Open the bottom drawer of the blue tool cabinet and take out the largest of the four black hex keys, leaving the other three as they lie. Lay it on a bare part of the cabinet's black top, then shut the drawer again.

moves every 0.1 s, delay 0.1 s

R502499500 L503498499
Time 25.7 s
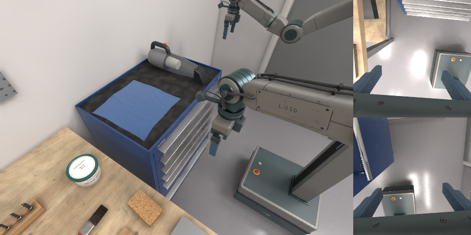C548 R585629541500600500556500583110e657603494 L539626333500600500556500583110e594541268

L502498499500500501500
L497502500502500504500
L488507502503500508500
L480512505505499512500
L475514509506499515500
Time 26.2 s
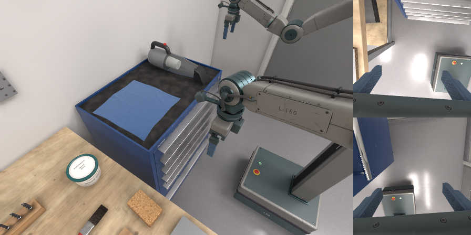C548 R585629541500600500556500583110e657603494 L535628334493600503555501583110e596547267

L475514510506499516500
L480511509505499513500
L488506506503499509500
hold
hold
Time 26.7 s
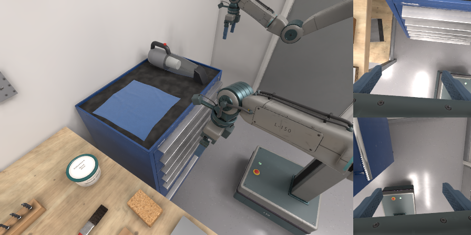C548 R585629541500600500556500583110e657603494 L527633337478597509554505584110e600561267

hold
hold
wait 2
L503497500
L504496500
hold
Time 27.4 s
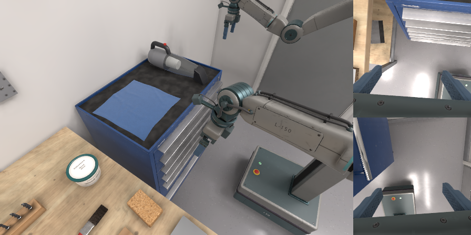C548 R585629541500600500556500583110e657603494 L527633337477597509554505584110e600561267

L504496499
hold
hold
hold
hold
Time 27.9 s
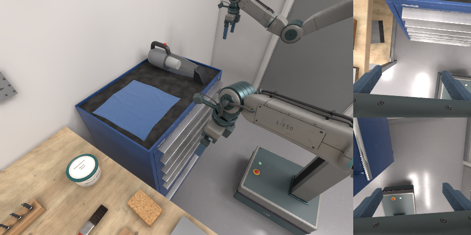C548 R585629541500600500556500583110e657603494 L527632337477597509554505584110e599558267

R501500500 L502499499
R501503500e499503501 L502503499e501513501
R501509500e499508501 L502508499e501518501
R502515500e499515501 L502514500e501523501
R501520501e499520501 L502520500e501528501
R501526501e499525500 L502525500e502535501
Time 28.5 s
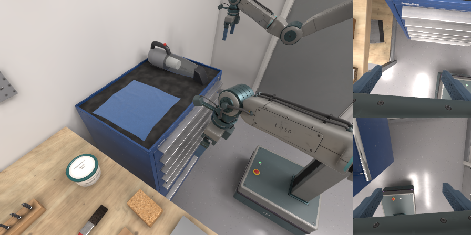C548 R585633541500600500556500583110e657608494 L527636337477597509554505584110e600563267

R501531501e500527500 L502530500e504543502
R502531500e500528500 L502530500e504543502
R502529500e500527500 L502528499e502538502
R502526500e499526500 L502525499e501534501
R502525500e499525500 L502525499e501533501
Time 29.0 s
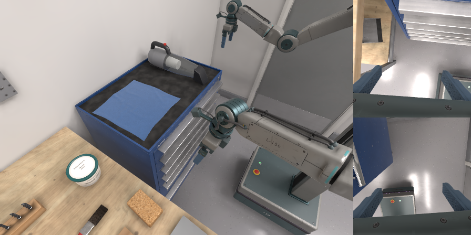C548 R585645541500600500556500583110e657619494 L527648337477597509554505584110e601577267

R502525500e499525500 L502524500e501532501
R501526500e499525500 L502525500e501533501
R501525500e499525501 L502524500e500531501
R501526500e499526500 L502525500e501533501
R501525500e499526501 L502524499e500531501
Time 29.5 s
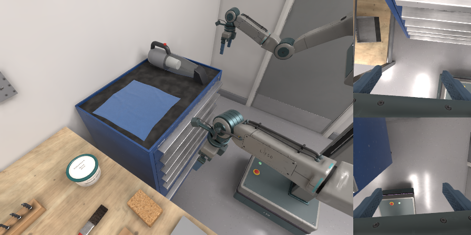C548 R585656541500600500556500583110e657628493 L527658337477597509554505584110e601587267

R502524500e499526501 L502524499e500530501
R502525500e499526501 L502525499e501531501
R502525500e499525501 L502524500e500531501
R501526501e499525500 L502525500e501533501
R501525501e499525501 L502524500e500530501
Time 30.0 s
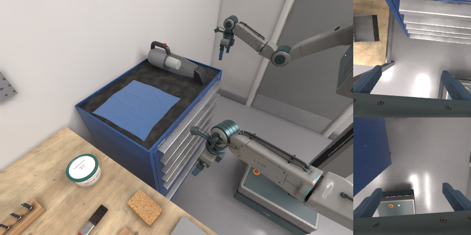C548 R585666541500600500556500583110e657639493 L527669337477597509554505584110e601597267

R501526500e499526500 L502526499e501533501
R501525500e499526500 L501524499e500530501
R501526500e499526500 L501525499e501532501
R501525500e499526500 L501524500e500532501
R502526500e499527500 L502525500e501533501
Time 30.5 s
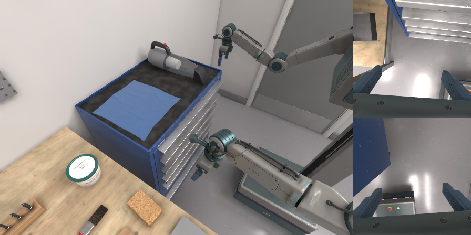C548 R585677541500600500556500583110e657650493 L527680337477597509554505584110e601608267

R502526500e499526500 L502525500e501531501
R502526500e499526500 L502525500e501531501
R501524500e499525501 L502523499e500528500
R501520500e498524501 L502519499e498521500
R501514500e498519501 L502514499e497514499
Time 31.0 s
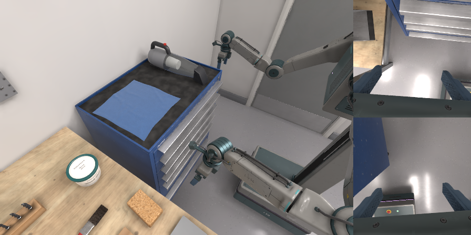C548 R585690541500600500556500583110e657663494 L527692337477597509554505584110e600621267

R501508500e498512501 Le498510500
Re499505501 L502502500
hold
hold
hold
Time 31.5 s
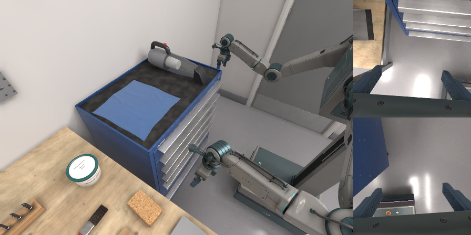C548 R585692541500600500556500583110e657667494 L527695337477597509554505584110e599622267

hold
R501501501 L501500499
R501504501e499504500 L501503499e501511501
R501509500e499509500 L502508499e501516501
R501515500e499516500 L502514500e501521501
R501521500e499521500 L502520500e501526501
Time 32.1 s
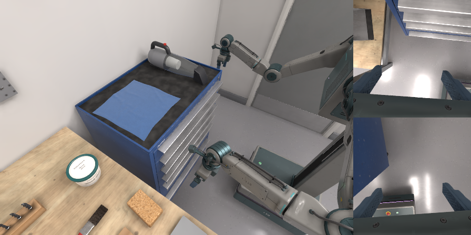C548 R585695541500600500556500583110e656669494 L527697337477597509554505584110e600625267

R501526500e500525500 L502526500e502534501
R501531500e501528500 L501531500e504542502
R502533500e501529500 L501532499e504544502
R502531500e500528500 L501529499e503540502
R501526500e500526500 L502525499e501532501
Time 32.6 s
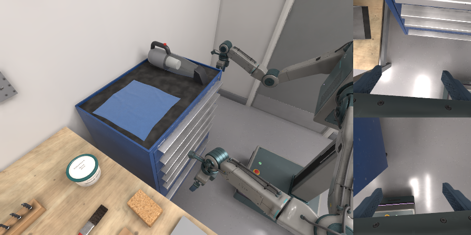C548 R585707541500600500556500583110e657681493 L527710337477597509554505584110e601639267

R501524501e499525500 L502524500e501531501
R501525500e499526500 L502525500e501532501
R501525500e499526501 L502525500e500531501
R501526500e499527500 L501525500e501532501
R501525500e499526500 L501524500e500530501
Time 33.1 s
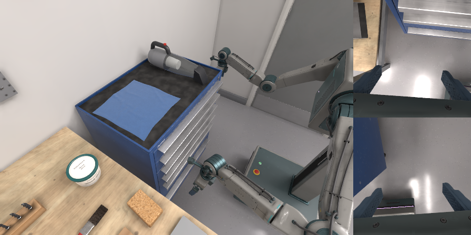C548 R585718541500600500556500583110e657692494 L528721337477597509554505584110e601650267

R501526500e499526500 L501525500e501532501
R501526500e499526500 L501525499e501530501
R501527500e500526500 L502526499e501532501
R501526500e500526500 L502525499e501531501
R501524500e499525500 L502524500e501530501
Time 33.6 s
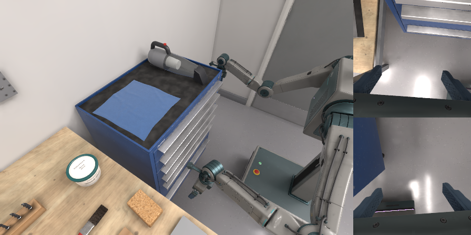C548 R585728541500600500556500583110e657700493 L527731337477597509554505584110e601659267

R501524500e499525501 L501524500e500530501
R501525500e499526501 L501524500e500530501
R501526500e499527501 L501524500e500530501
R501526500e499527500 L501525499e500531501
R501526501e499527500 L501525499e501531501
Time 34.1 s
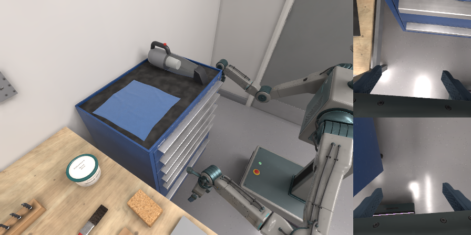C548 R585740541500600500556500583110e657714493 L527743337477597509554505584110e601672267

R501526501e500526500 L501526499e501532501
R501526500e499526500 L502525500e501531501
R501525500e499526500 L502524500e500529501
R501523500e499526500 L502522500e499525500
R501519500e498525501 L501519500e497518499
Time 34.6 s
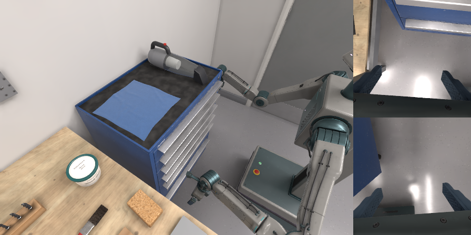C548 R585751541500600500556500583110e657725494 L528754337477597509554505584110e600683267

R501514500e498519501 L501514500e498514499
R501508500 Le499510500
L501502499
hold
hold
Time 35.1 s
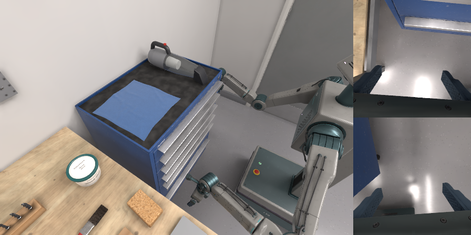C548 R585756541500600500556500583110e656730494 L527759337477597509554505584110e600685267

hold
hold
hold
L501505502499502503460
L500513505497504507460
L499524510494507512460
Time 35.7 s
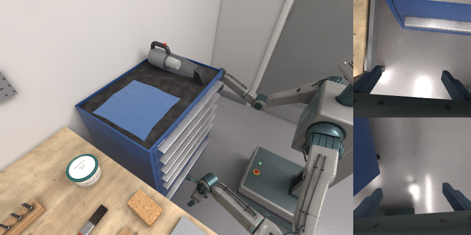C548 R585756541500600500556500583110e656730494 L527759337477597508554506584110e600686267

L498530514492508517500
L497533518490509519500
L498534520489509521463
L498534522488509521500
L500534523488509521500
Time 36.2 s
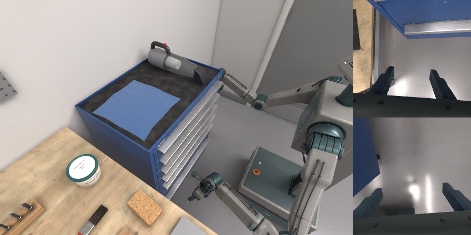C548 R585756541500600500556500583110e656730494 L526773343455589501560530574060e614723278

L500532525487509520500
L502531526487509520500
L503529527486508520500
L504528528486508520500
L506527530485508520500
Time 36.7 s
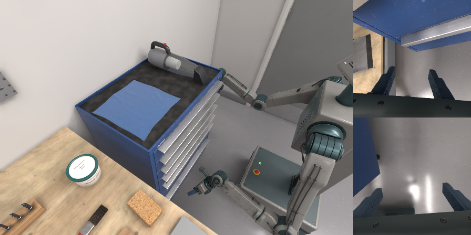C548 R585756541500600500556500583110e656730494 L526785353434575494557555561060e630745295

L507526531485508520500
L509526533484508519500
L510525534484508519500
L512524536484509518500
L513523538484509518500
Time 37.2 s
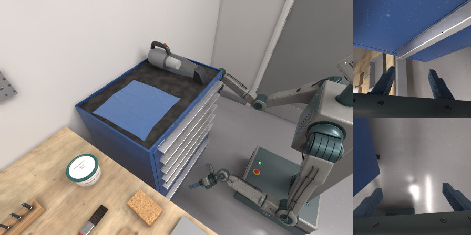C548 R585756541500600500556500583110e656730494 L529798367414549489542582538060e651762323

L514522539484510517500
L515521541484510517500
L516519541484510516500
L516518540485510515500
L515515535487509512500
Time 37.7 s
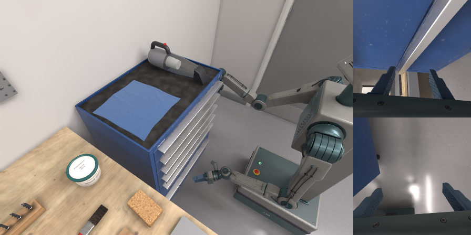C548 R585756541500600500556500583110e656730494 L534807383404525492524596513060e660765341

L512511527490508510500
L508505517
L504502508497503503500
hold
hold
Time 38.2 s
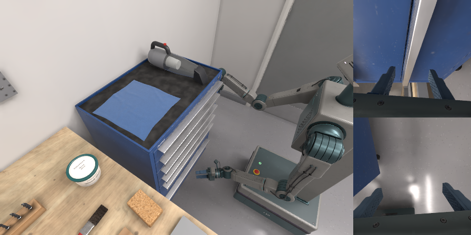C548 R585756541500600500556500583110e656730494 L538811391401514498514599500060e661765347

hold
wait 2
L499499499
L498499499
hold
hold
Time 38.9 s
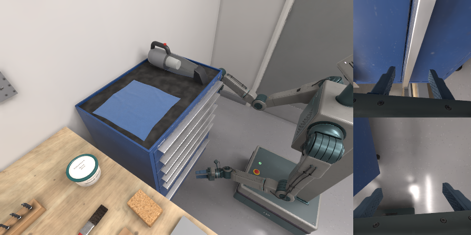C548 R585756541500600500556500583110e656730494 L538811391401514498514599500060e660765347

hold
L490501501500500500495
L479503503
L467505505
R500499500 L463506507500500500505
L466504508
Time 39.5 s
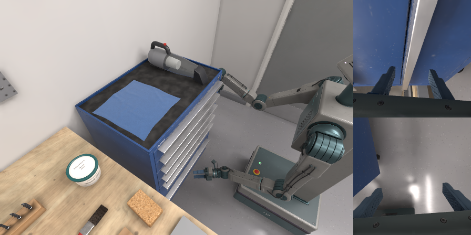C548 R585756541500600500556500583110e656730494 L532812392401514498514599500055e655765348

L472502510
L478500512
L482499512
L488499508
hold
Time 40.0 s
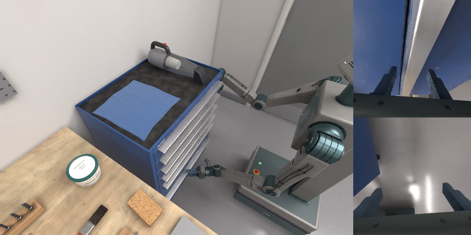C548 R585756541500600500556500583110e656730494 L520814396401514498514599500055e643765354

L498499501
L499498500500500500460
L500499500500500500460
L500499500500500500460
hold
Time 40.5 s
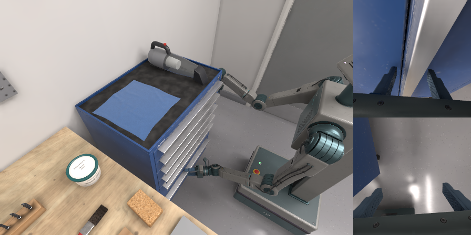C548 R585756541500600500556500583110e656730494 L518814397401514498514599500055e641764355

L500498500500500500462
hold
L501499499
L506499496
L513499492
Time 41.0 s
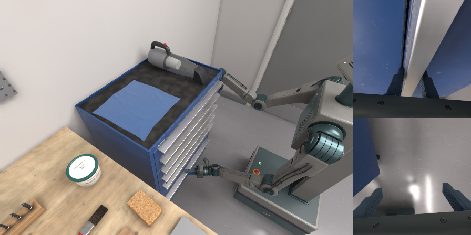C548 R585756541500600500556500583110e656730494 L518814397401512498512599500028e641764355

L523499485
L533499478
L543499472
L547499469
L547499468
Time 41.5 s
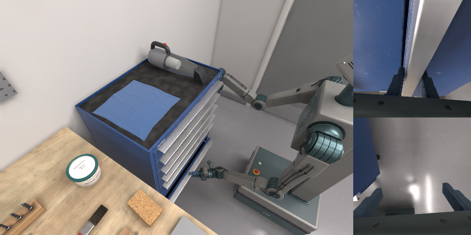C548 R585756541500600500556500583110e656730494 L529814390401511498511599500027e653765346

L547499468
L547499468
R501498500 L547499468
L547499468
L548499468
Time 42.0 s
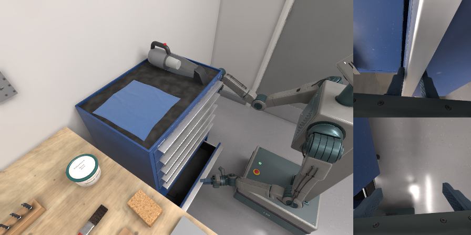C548 R585756541500600500556500583110e656730494 L548814377401511498511599500027e671763334

L548499468
L548499468
L548499468
L548499468
L548499468
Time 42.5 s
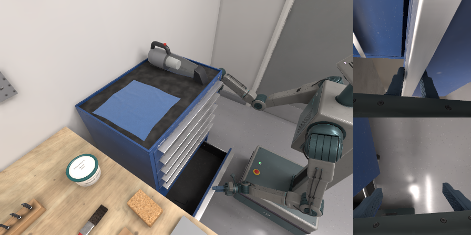C548 R585756541500600500556500583110e656730494 L566814366401511498511599500027e684758325

L548499468
L548499468
L547499468
L542499472
L534499477
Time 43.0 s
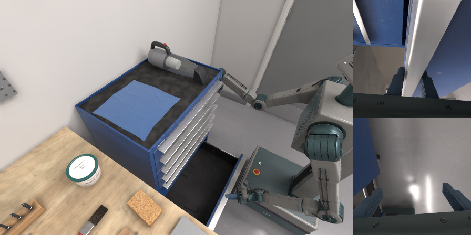C548 R585756541500600500556500583110e656730494 L587814351401511498511599499027e700747314

L521499485
L511499492
hold
hold
hold
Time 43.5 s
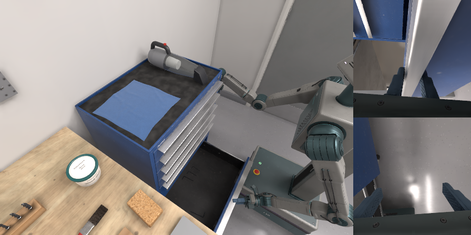C548 R585756541500600500556500583110e656730494 L594814347401511498511599499027e703745312

L501499499501499496540
L501499499501499496540
L501499499501500496540
L501499499501500496540
L501499499501499496540
L502500499501500496540
L501501500500500498540
L501500500500500499540
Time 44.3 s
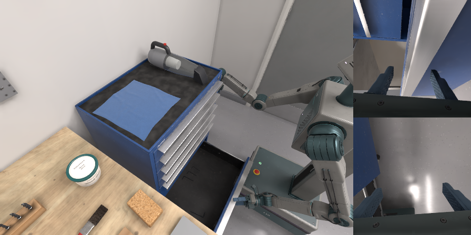C548 R585756541500600500556500583110e656730494 L594813347401513498513599500067e703744312

L500499500500500500540
L500499500500500500533
hold
hold
L500499500500501498500
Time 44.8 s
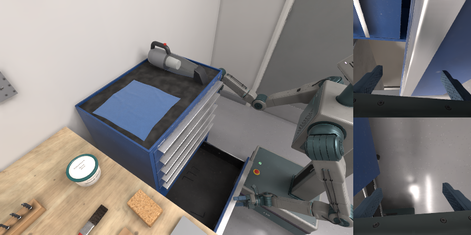C548 R585756541500600500556500583110e656730494 L594814347401514498514599500108e703744311

L500499501500502494500
L500499501499503488500
L500499501499505483500
L500498502498506480500
L501498503498507478500
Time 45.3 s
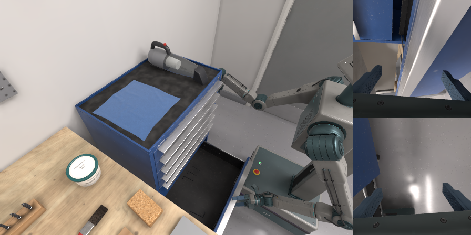C548 R585756541500600500556500583110e656730494 L594814347404528501528596498110e704742308

L501497504498508477500
L501496504499508477500
L502494504498508477500
L502493504498508477500
L503492503497508476500
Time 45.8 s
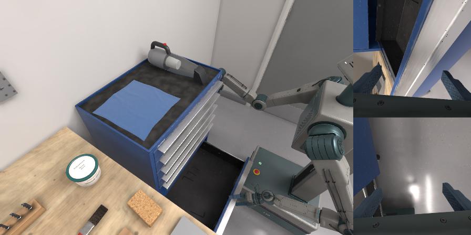C548 R585756541500600500556500583110e656730494 L594812348420559510559580491110e700735294

L504491503497508476500
L504488503496508475500
L505483503496508475500
L504473503495508476500
L505460502495506477500
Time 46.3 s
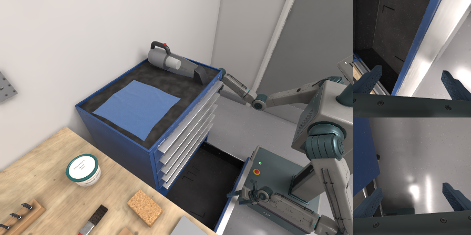C548 R585756541500600500556500583110e656730494 L595808349443581513579558481110e689732284

L499456502498498481460
L485463503503483487460
L469478504507468494460
L457493504510456500500
L452504503512450504460
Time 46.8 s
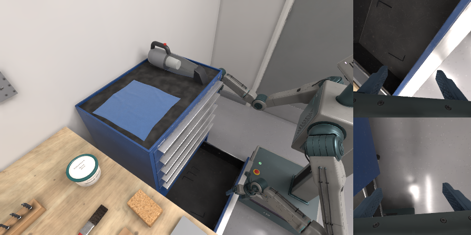C548 R585756541500600500556500583110e656730494 L588795350459591506591541504070e664732276

L452512502513447505460
L454518501513446506500
L457523500513446506500
L460527499513445506500
L463531499513446506500
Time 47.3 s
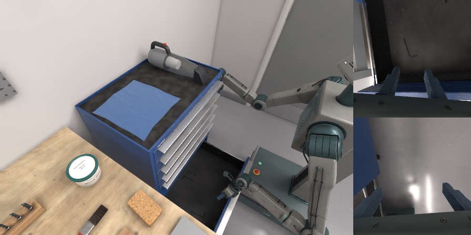C548 R585756541500600500556500583110e656730494 L569803350454588488557539572030e659748294

L466533499512446505500
L469535499512446506500
L471536499512445506500
L474539499511445507500
L478541498511446508500
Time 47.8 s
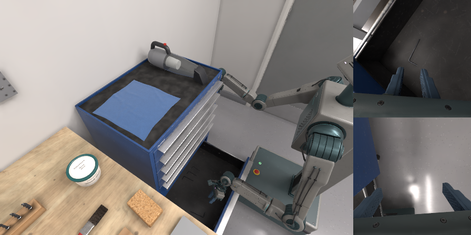C548 R585756541500600500556500583110e656730494 L555818350464588471485525595030e648758313

L484545497511446508500
L490547493511447509500
L498549489510448510500
L505545486509453510500
L509538486507462508500
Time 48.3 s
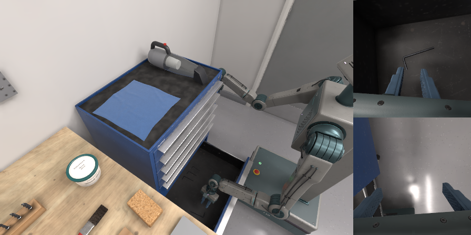C548 R585756541500600500556500583110e656730494 L551836347477590462425509566030e640761324

L509527488505473506500
L507515493503485503500
L504505497502493502500
hold
hold
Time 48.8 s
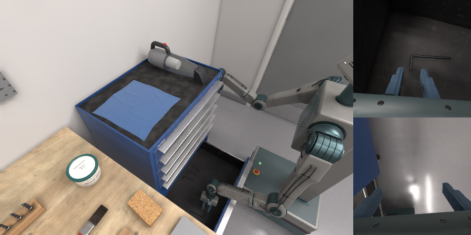C548 R585756541500600500556500583110e656730494 L554845344483591461408500540030e637761326

hold
L499506497
L499513494
L498519492500499500500
L498521492
L498518493
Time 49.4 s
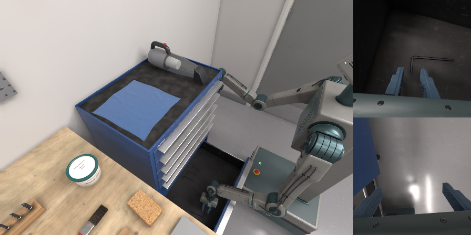C548 R585756541500600500556500583110e656730494 L553850342484591461408500539030e636761327

L499515494
L499511495
L498509496
hold
hold
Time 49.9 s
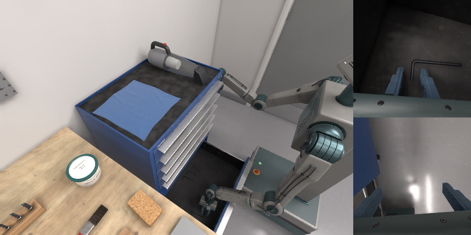C548 R585756541500600500556500583110e656730494 L553856339484591461408500539030e633761329

hold
L500499500500500500470
hold
hold
hold
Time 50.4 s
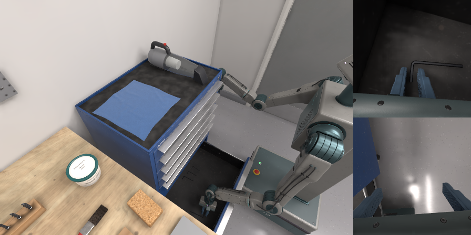C548 R585756541500600500556500583110e656730494 L552856339484591461408500539009e633761329

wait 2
L501498500
L502493502
L503487505
L503479508
L504474510
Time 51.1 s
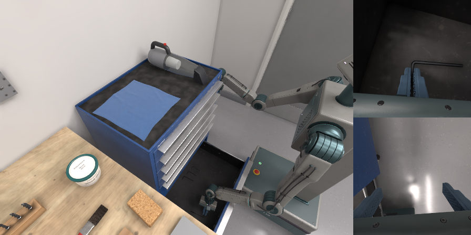C548 R585756541500600500556500583110e656730494 L553855340484591461408500539005e634761329

L504473510
L504476509
L503484506
hold
hold
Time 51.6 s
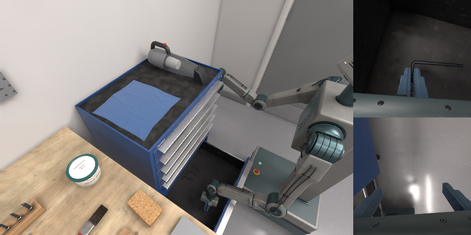C548 R585756541500600500556500583110e656730494 L554845344484591461408500539005e638761326

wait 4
L500498501
hold
hold
R501497500 L500497500
R501493500e500494501 L500493500e500495501
R501486500e500486501 L501486500e500487501
R501477500e500478500 L501477500e500479501
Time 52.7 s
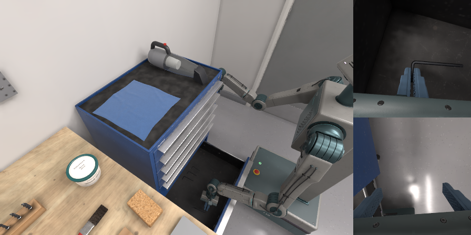C548 R585755541500600500556500583110e656728494 L554844344484591461408500539005e638760326

R501470500e499473501 L501470500e500474500
R501466500e498470501 L500465500e500472498
R501467500e499470501 L500467500e500472499
R501468500e499471501 L500468500e500472500
R501470500e499471501 L501470499e500473500
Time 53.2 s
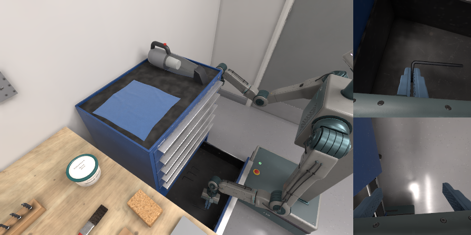C548 R585743541500600500556500583110e656717494 L554832344484591461408500539005e638749326

R501472500e499472500 L500472499e499473501
R501473500e500472500 L500473500e499473502
R501472500e500472500 L500471500e499473502
R501472500e500472500 L501471500e500473502
R501472500e499472500 L501471500e500473501
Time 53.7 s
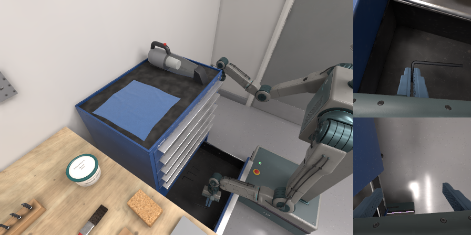C548 R585733541500600500556500583110e656708494 L554822344484591461408500539005e638740326

R501472499e499472500 L501472500e500473501
R500471499e499472500 L500471500e499473501
R500473500e500473500 L500473500e499473502
R501478500e501474500 L500478500e498474504
R501487500e501482500 Le498482504
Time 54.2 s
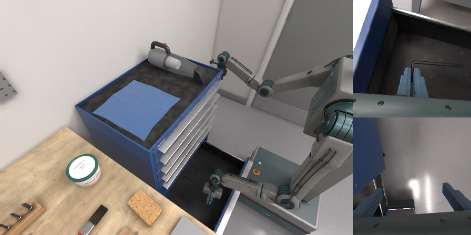C548 R585721541500600500556500583110e656695494 L554810344484591461408500539005e638726326

hold
hold
hold
hold
R501497500 L498485502500504500500
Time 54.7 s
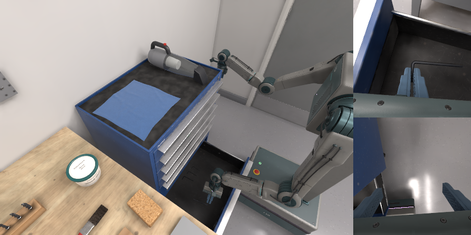C548 R585719541500600500556500583110e656693494 L554808344484591461408500539005e638724326

L495471505500509500500
L491454510501515499500
L489443513501519499500
L487434516501522499500
L488431517501523499500
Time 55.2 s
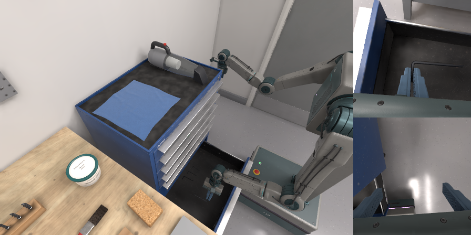C548 R585719541500600500556500583110e656692494 L551793348478591465416500554005e639722320

L489429518501524499500
L490428519501524499500
L491428518501524499500
L493428518501524499500
L494428518501524500500
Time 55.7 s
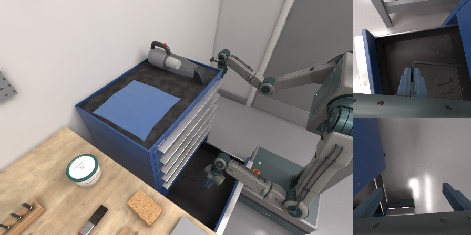C548 R585719541500600500556500583110e656692494 L547768354470592475436500577005e636719313

L494428519501524501500
L495428519501523501500
L496428519501523501500
L497428520501524501500
L497428520501524502500
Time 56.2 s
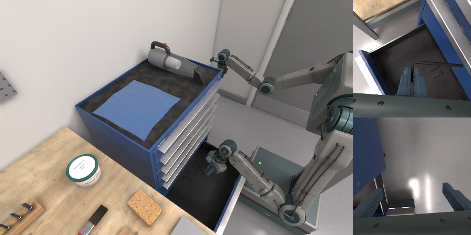C548 R585719541500600500556500583110e656692494 L544735363463592489469499595005e622711305

L498428521501524503500
L498428521501524503500
L498428521501524504500
L498428521501524504500
L497428522502524505500
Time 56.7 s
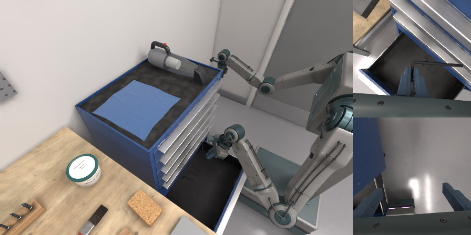C548 R585719541500600500556500583110e656692494 L543709371458591503500497600005e608703302

L496429522502524505500
L494430522503524506500
L493431523503524506500
L491433523504524506500
L489435524504523507500
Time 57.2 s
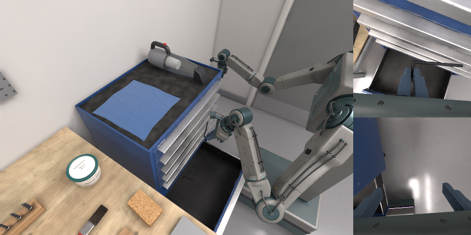C548 R585719541500600500556500583110e656692494 L540678381455587522537495593005e587689306

L485437525504523507500
L481440526505523507500
L477444528505523507500
L473449530505523507500
L468455534505524507500
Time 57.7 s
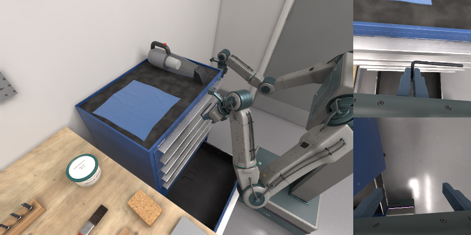C548 R585719541500600500556500583110e656693494 L534656390458582540563495577005e576681316

L463462537504524506500
L459470541503524506500
L456478544502524505500
L454486548501524505500
L453492550499524504500
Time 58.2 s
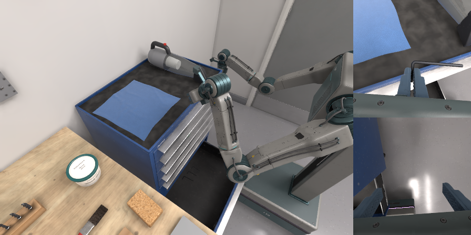C548 R585719541500600500556500583110e656693494 L518641405469576557586497551005e566676339

L455497551497523504500
L457500551496523504500
L462503550494523503500
L466505548493523502500
L474506545491522502500
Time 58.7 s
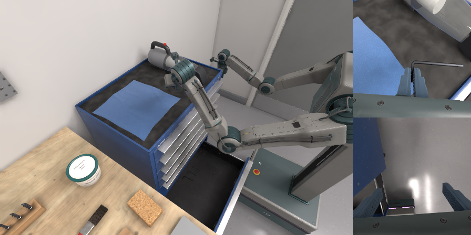C548 R585719541500600500556500583110e657693494 L497640428489578562599502515005e560660370

L480506542490521501500
L488505538489521501500
L494505534488521500500
L500505529487520500500
L505508523488518500500
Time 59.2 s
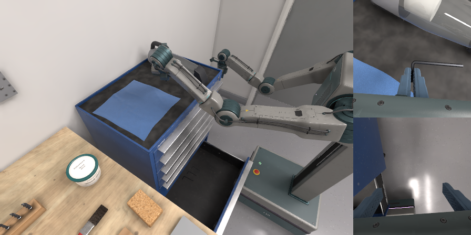C548 R585719541500600500556500583110e657693494 L490642444507586551598502483005e559637388

L507515516491513501500
L506523508494508501500
L503528503
L501528500
L501523499
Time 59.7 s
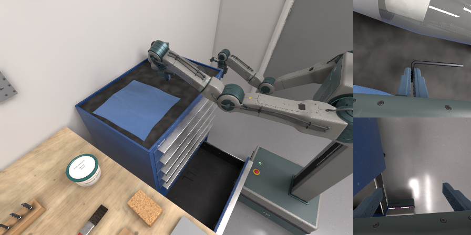C548 R585719541500600500556500583110e657693494 L491650450514591540595500468005e561634392

L502515499
L503507499
hold
L502500499
hold
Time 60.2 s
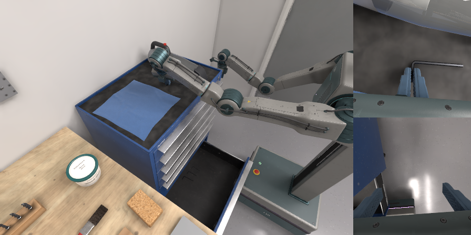C548 R585719541500600500556500583110e657693494 L491656450514591540595500468005e561638392

hold
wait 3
L503498499
hold
L503498499
hold
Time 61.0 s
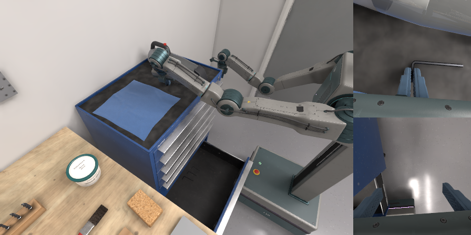C548 R585719541500600500556500583110e657693494 L491656450514591540595500468005e561638392

hold
L502498499500500500520
hold
hold
hold
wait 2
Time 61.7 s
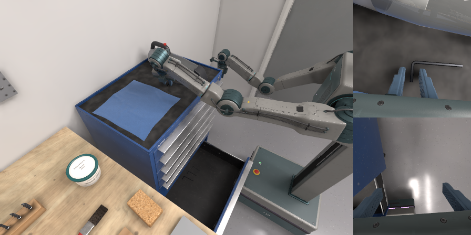C548 R585719541500600500556500583110e657693494 L492656450514591540595500468025e561638392

L502497500
L502487500
L502475499500500500475
L502466499502499500500
L502465497504497500500
L503473494509493501500
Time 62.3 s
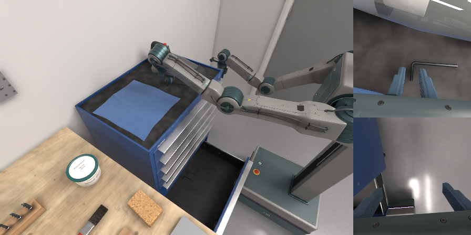C548 R585719541500600500556500583110e657693494 L491650450514590540595500468025e561634392

L506482490514490501500
L514490482518487501500
L524491475519486500500
L537491467518486499500
L548490462516486498500
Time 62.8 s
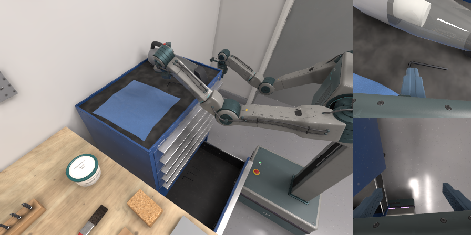C548 R585719541500600500556500583110e657693494 L496642444504580560599507485000e561655380

L555492459512487498500
L559494458508489497500
L561499459505490496500
L562503460502491495500
L562511461499491495500
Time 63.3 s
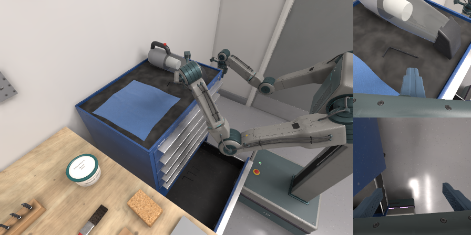C548 R585719541500600500556500583110e657693494 L517640427493571570600505504000e565676357

L561518462497491495500
L557530465495491494500
L553540469493491494500
L547549473492491493500
L542555476491491493500
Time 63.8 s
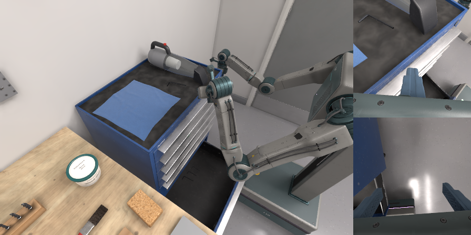C548 R585718541500600500556500583110e656693494 L538649414489574566599500517000e571684338

L538560477491491494500
L535563478491492494500
L532564479492492494500
L530564480492492494500
L529565480492492495500
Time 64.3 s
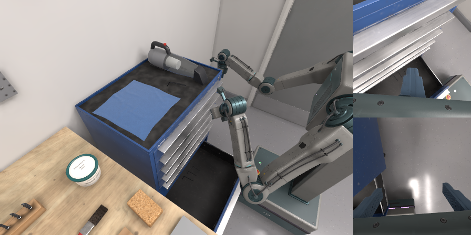C548 R585718541500600500556500583110e656692494 L554673404488582555595494530000e586695320

L528565479492492495500
L528565479492492495500
L528564478492492495500
L528564477493492495500
L528563476493492495500
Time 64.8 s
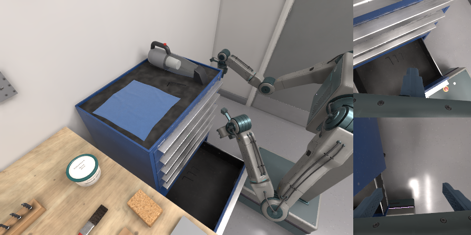C548 R585719541500600500556500583110e656692494 L566703395489589543590491543000e610706305

L528563475493492495500
L528562475493492496500
L529562474493492496500
L529561474494492496500
L530561473494492496500
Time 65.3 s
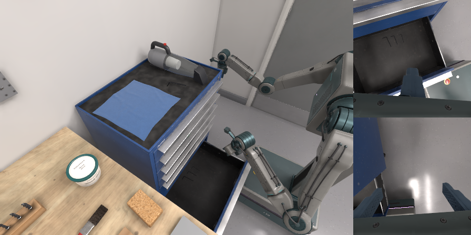C548 R585719541500600500556500583110e656692494 L576727386490593535584489553000e629710298

L530560472494492497500
L531560472494492497500
L531560471494492497500
L531559471494492497500
L532559471494492498500
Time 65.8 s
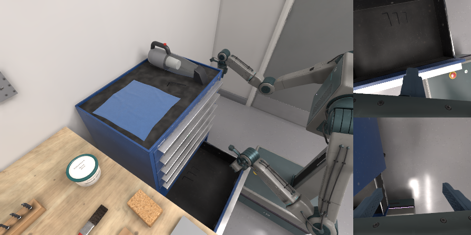C548 R585719541500600500556500583110e656692494 L589756374492596525576490564000e656710293

L532558471494492498500
L532559471495491498500
L532559471495491498500
L531559471495491499500
L531559473494492499500
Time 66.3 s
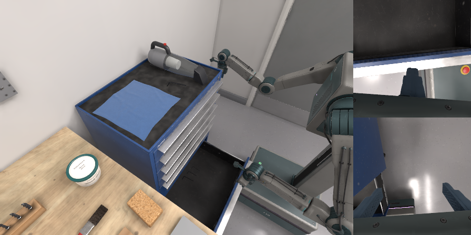C548 R585719541500600500556500583110e656692494 L602781362493598517568493573000e674709294

L530559473494492499500
L529559476495492500500
L526557478495492500500
L521549482496493500500
L515538487497495500500
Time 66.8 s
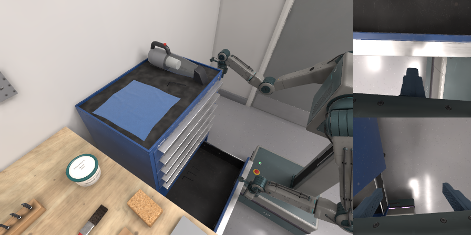C548 R585719541500600500556500583110e656692494 L613805352492599508559498581000e683710300

L509523492
hold
hold
hold
hold
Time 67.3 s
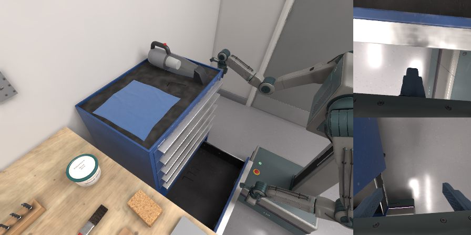C548 R585719541500600500556500583110e656692494 L616813349492599506556499583000e684711302

hold
hold
L499499501
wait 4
L492499506
L484499511
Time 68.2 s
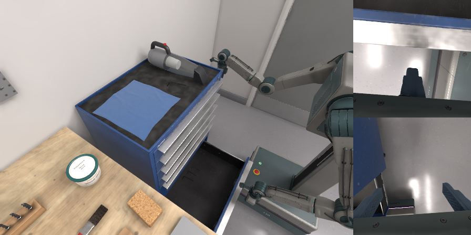C548 R585719541500600500556500583110e656692494 L616813350492599506556499583000e684711303

L480499514
L481499513
L485499510
L486499510
L486499510500500501500
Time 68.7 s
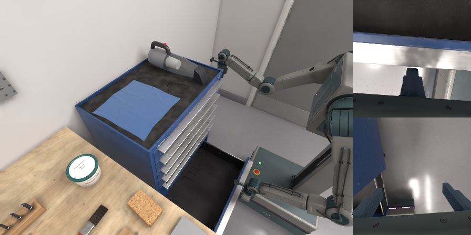C548 R585719541500600500556500583110e656692494 L609813354492599506556499583000e679715306

L482499512
L473499518502500503500
L466500523503500505500
L460500527505500507500
L457500529506500509500
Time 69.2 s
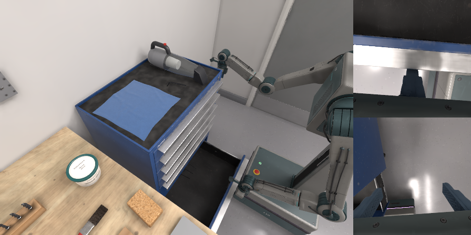C548 R585719541500600500556500583110e656692494 L598814361488599508556500583000e672719313

L457500529506500509500
L456499530506500509500
L456499530506500509500
L457499529506500509500
L457499529506500508500
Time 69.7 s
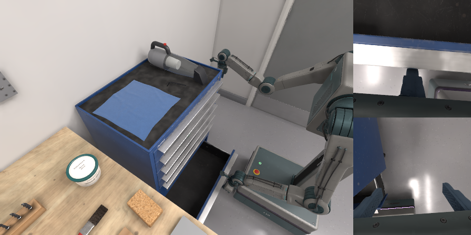C548 R585719541500600500556500583110e656692494 L580814373476596516556500583000e663723321

L458499529505500508500
L457499529505500508500
L457499529506500509500
L458498529506500508500
L458498528505500508500
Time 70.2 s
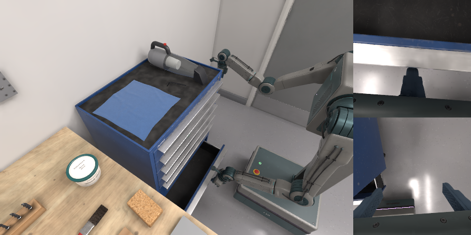C548 R585719541500600500556500583110e656692494 L564815384467591523556500583000e654726329

L458498528
L458498528
L459498528501500502500
L460498527
L463498526
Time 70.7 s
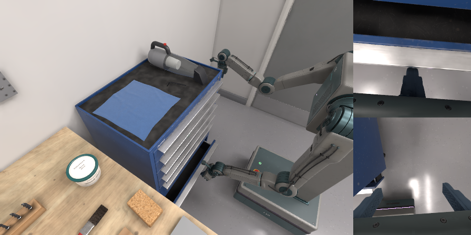C548 R585719541500600500556500583110e656692494 L547815395462589526556500583000e641727340

L467498523
L475497518
L482498513
L486498510
L489498508
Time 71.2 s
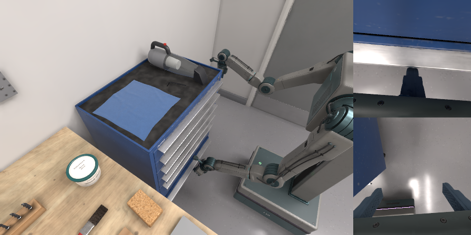C548 R585719541500600500556500583110e656692494 L535815403461588526556500583000e629725350

L497497502
L508495494500500500540
L523489484500500500540
L536482475500500500540
L546477469500500500540
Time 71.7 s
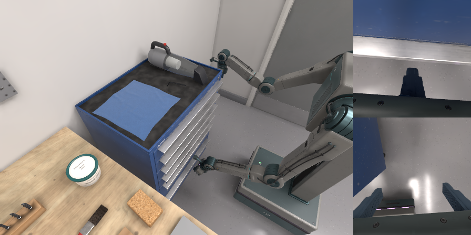C548 R585719541500600500556500583110e656693494 L537813402461588526556500583000e629725350

L549474467500500500540
L543477471500500500540
L534481478500500500537
L521488486
hold
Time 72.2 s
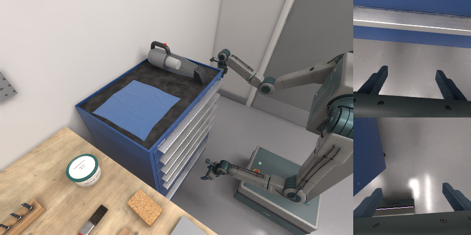C548 R585718541500600500556500583110e656692494 L554804391461588526556500583087e648726333

hold
hold
hold
hold
hold
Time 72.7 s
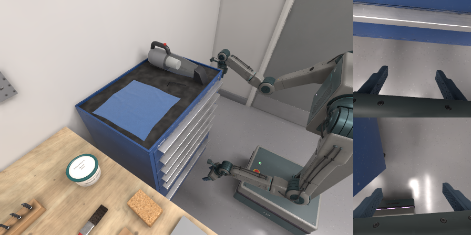C548 R585719541500600500556500583110e656692494 L556803390461588526556500583087e650726330

hold
hold
hold
hold
hold
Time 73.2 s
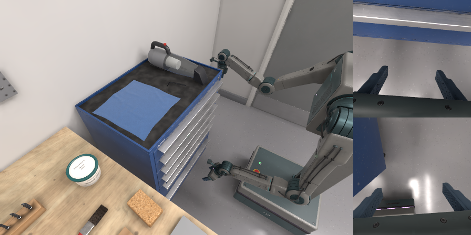C548 R585719541500600500556500583110e656692494 L556803390461588526556500583087e650726330

done
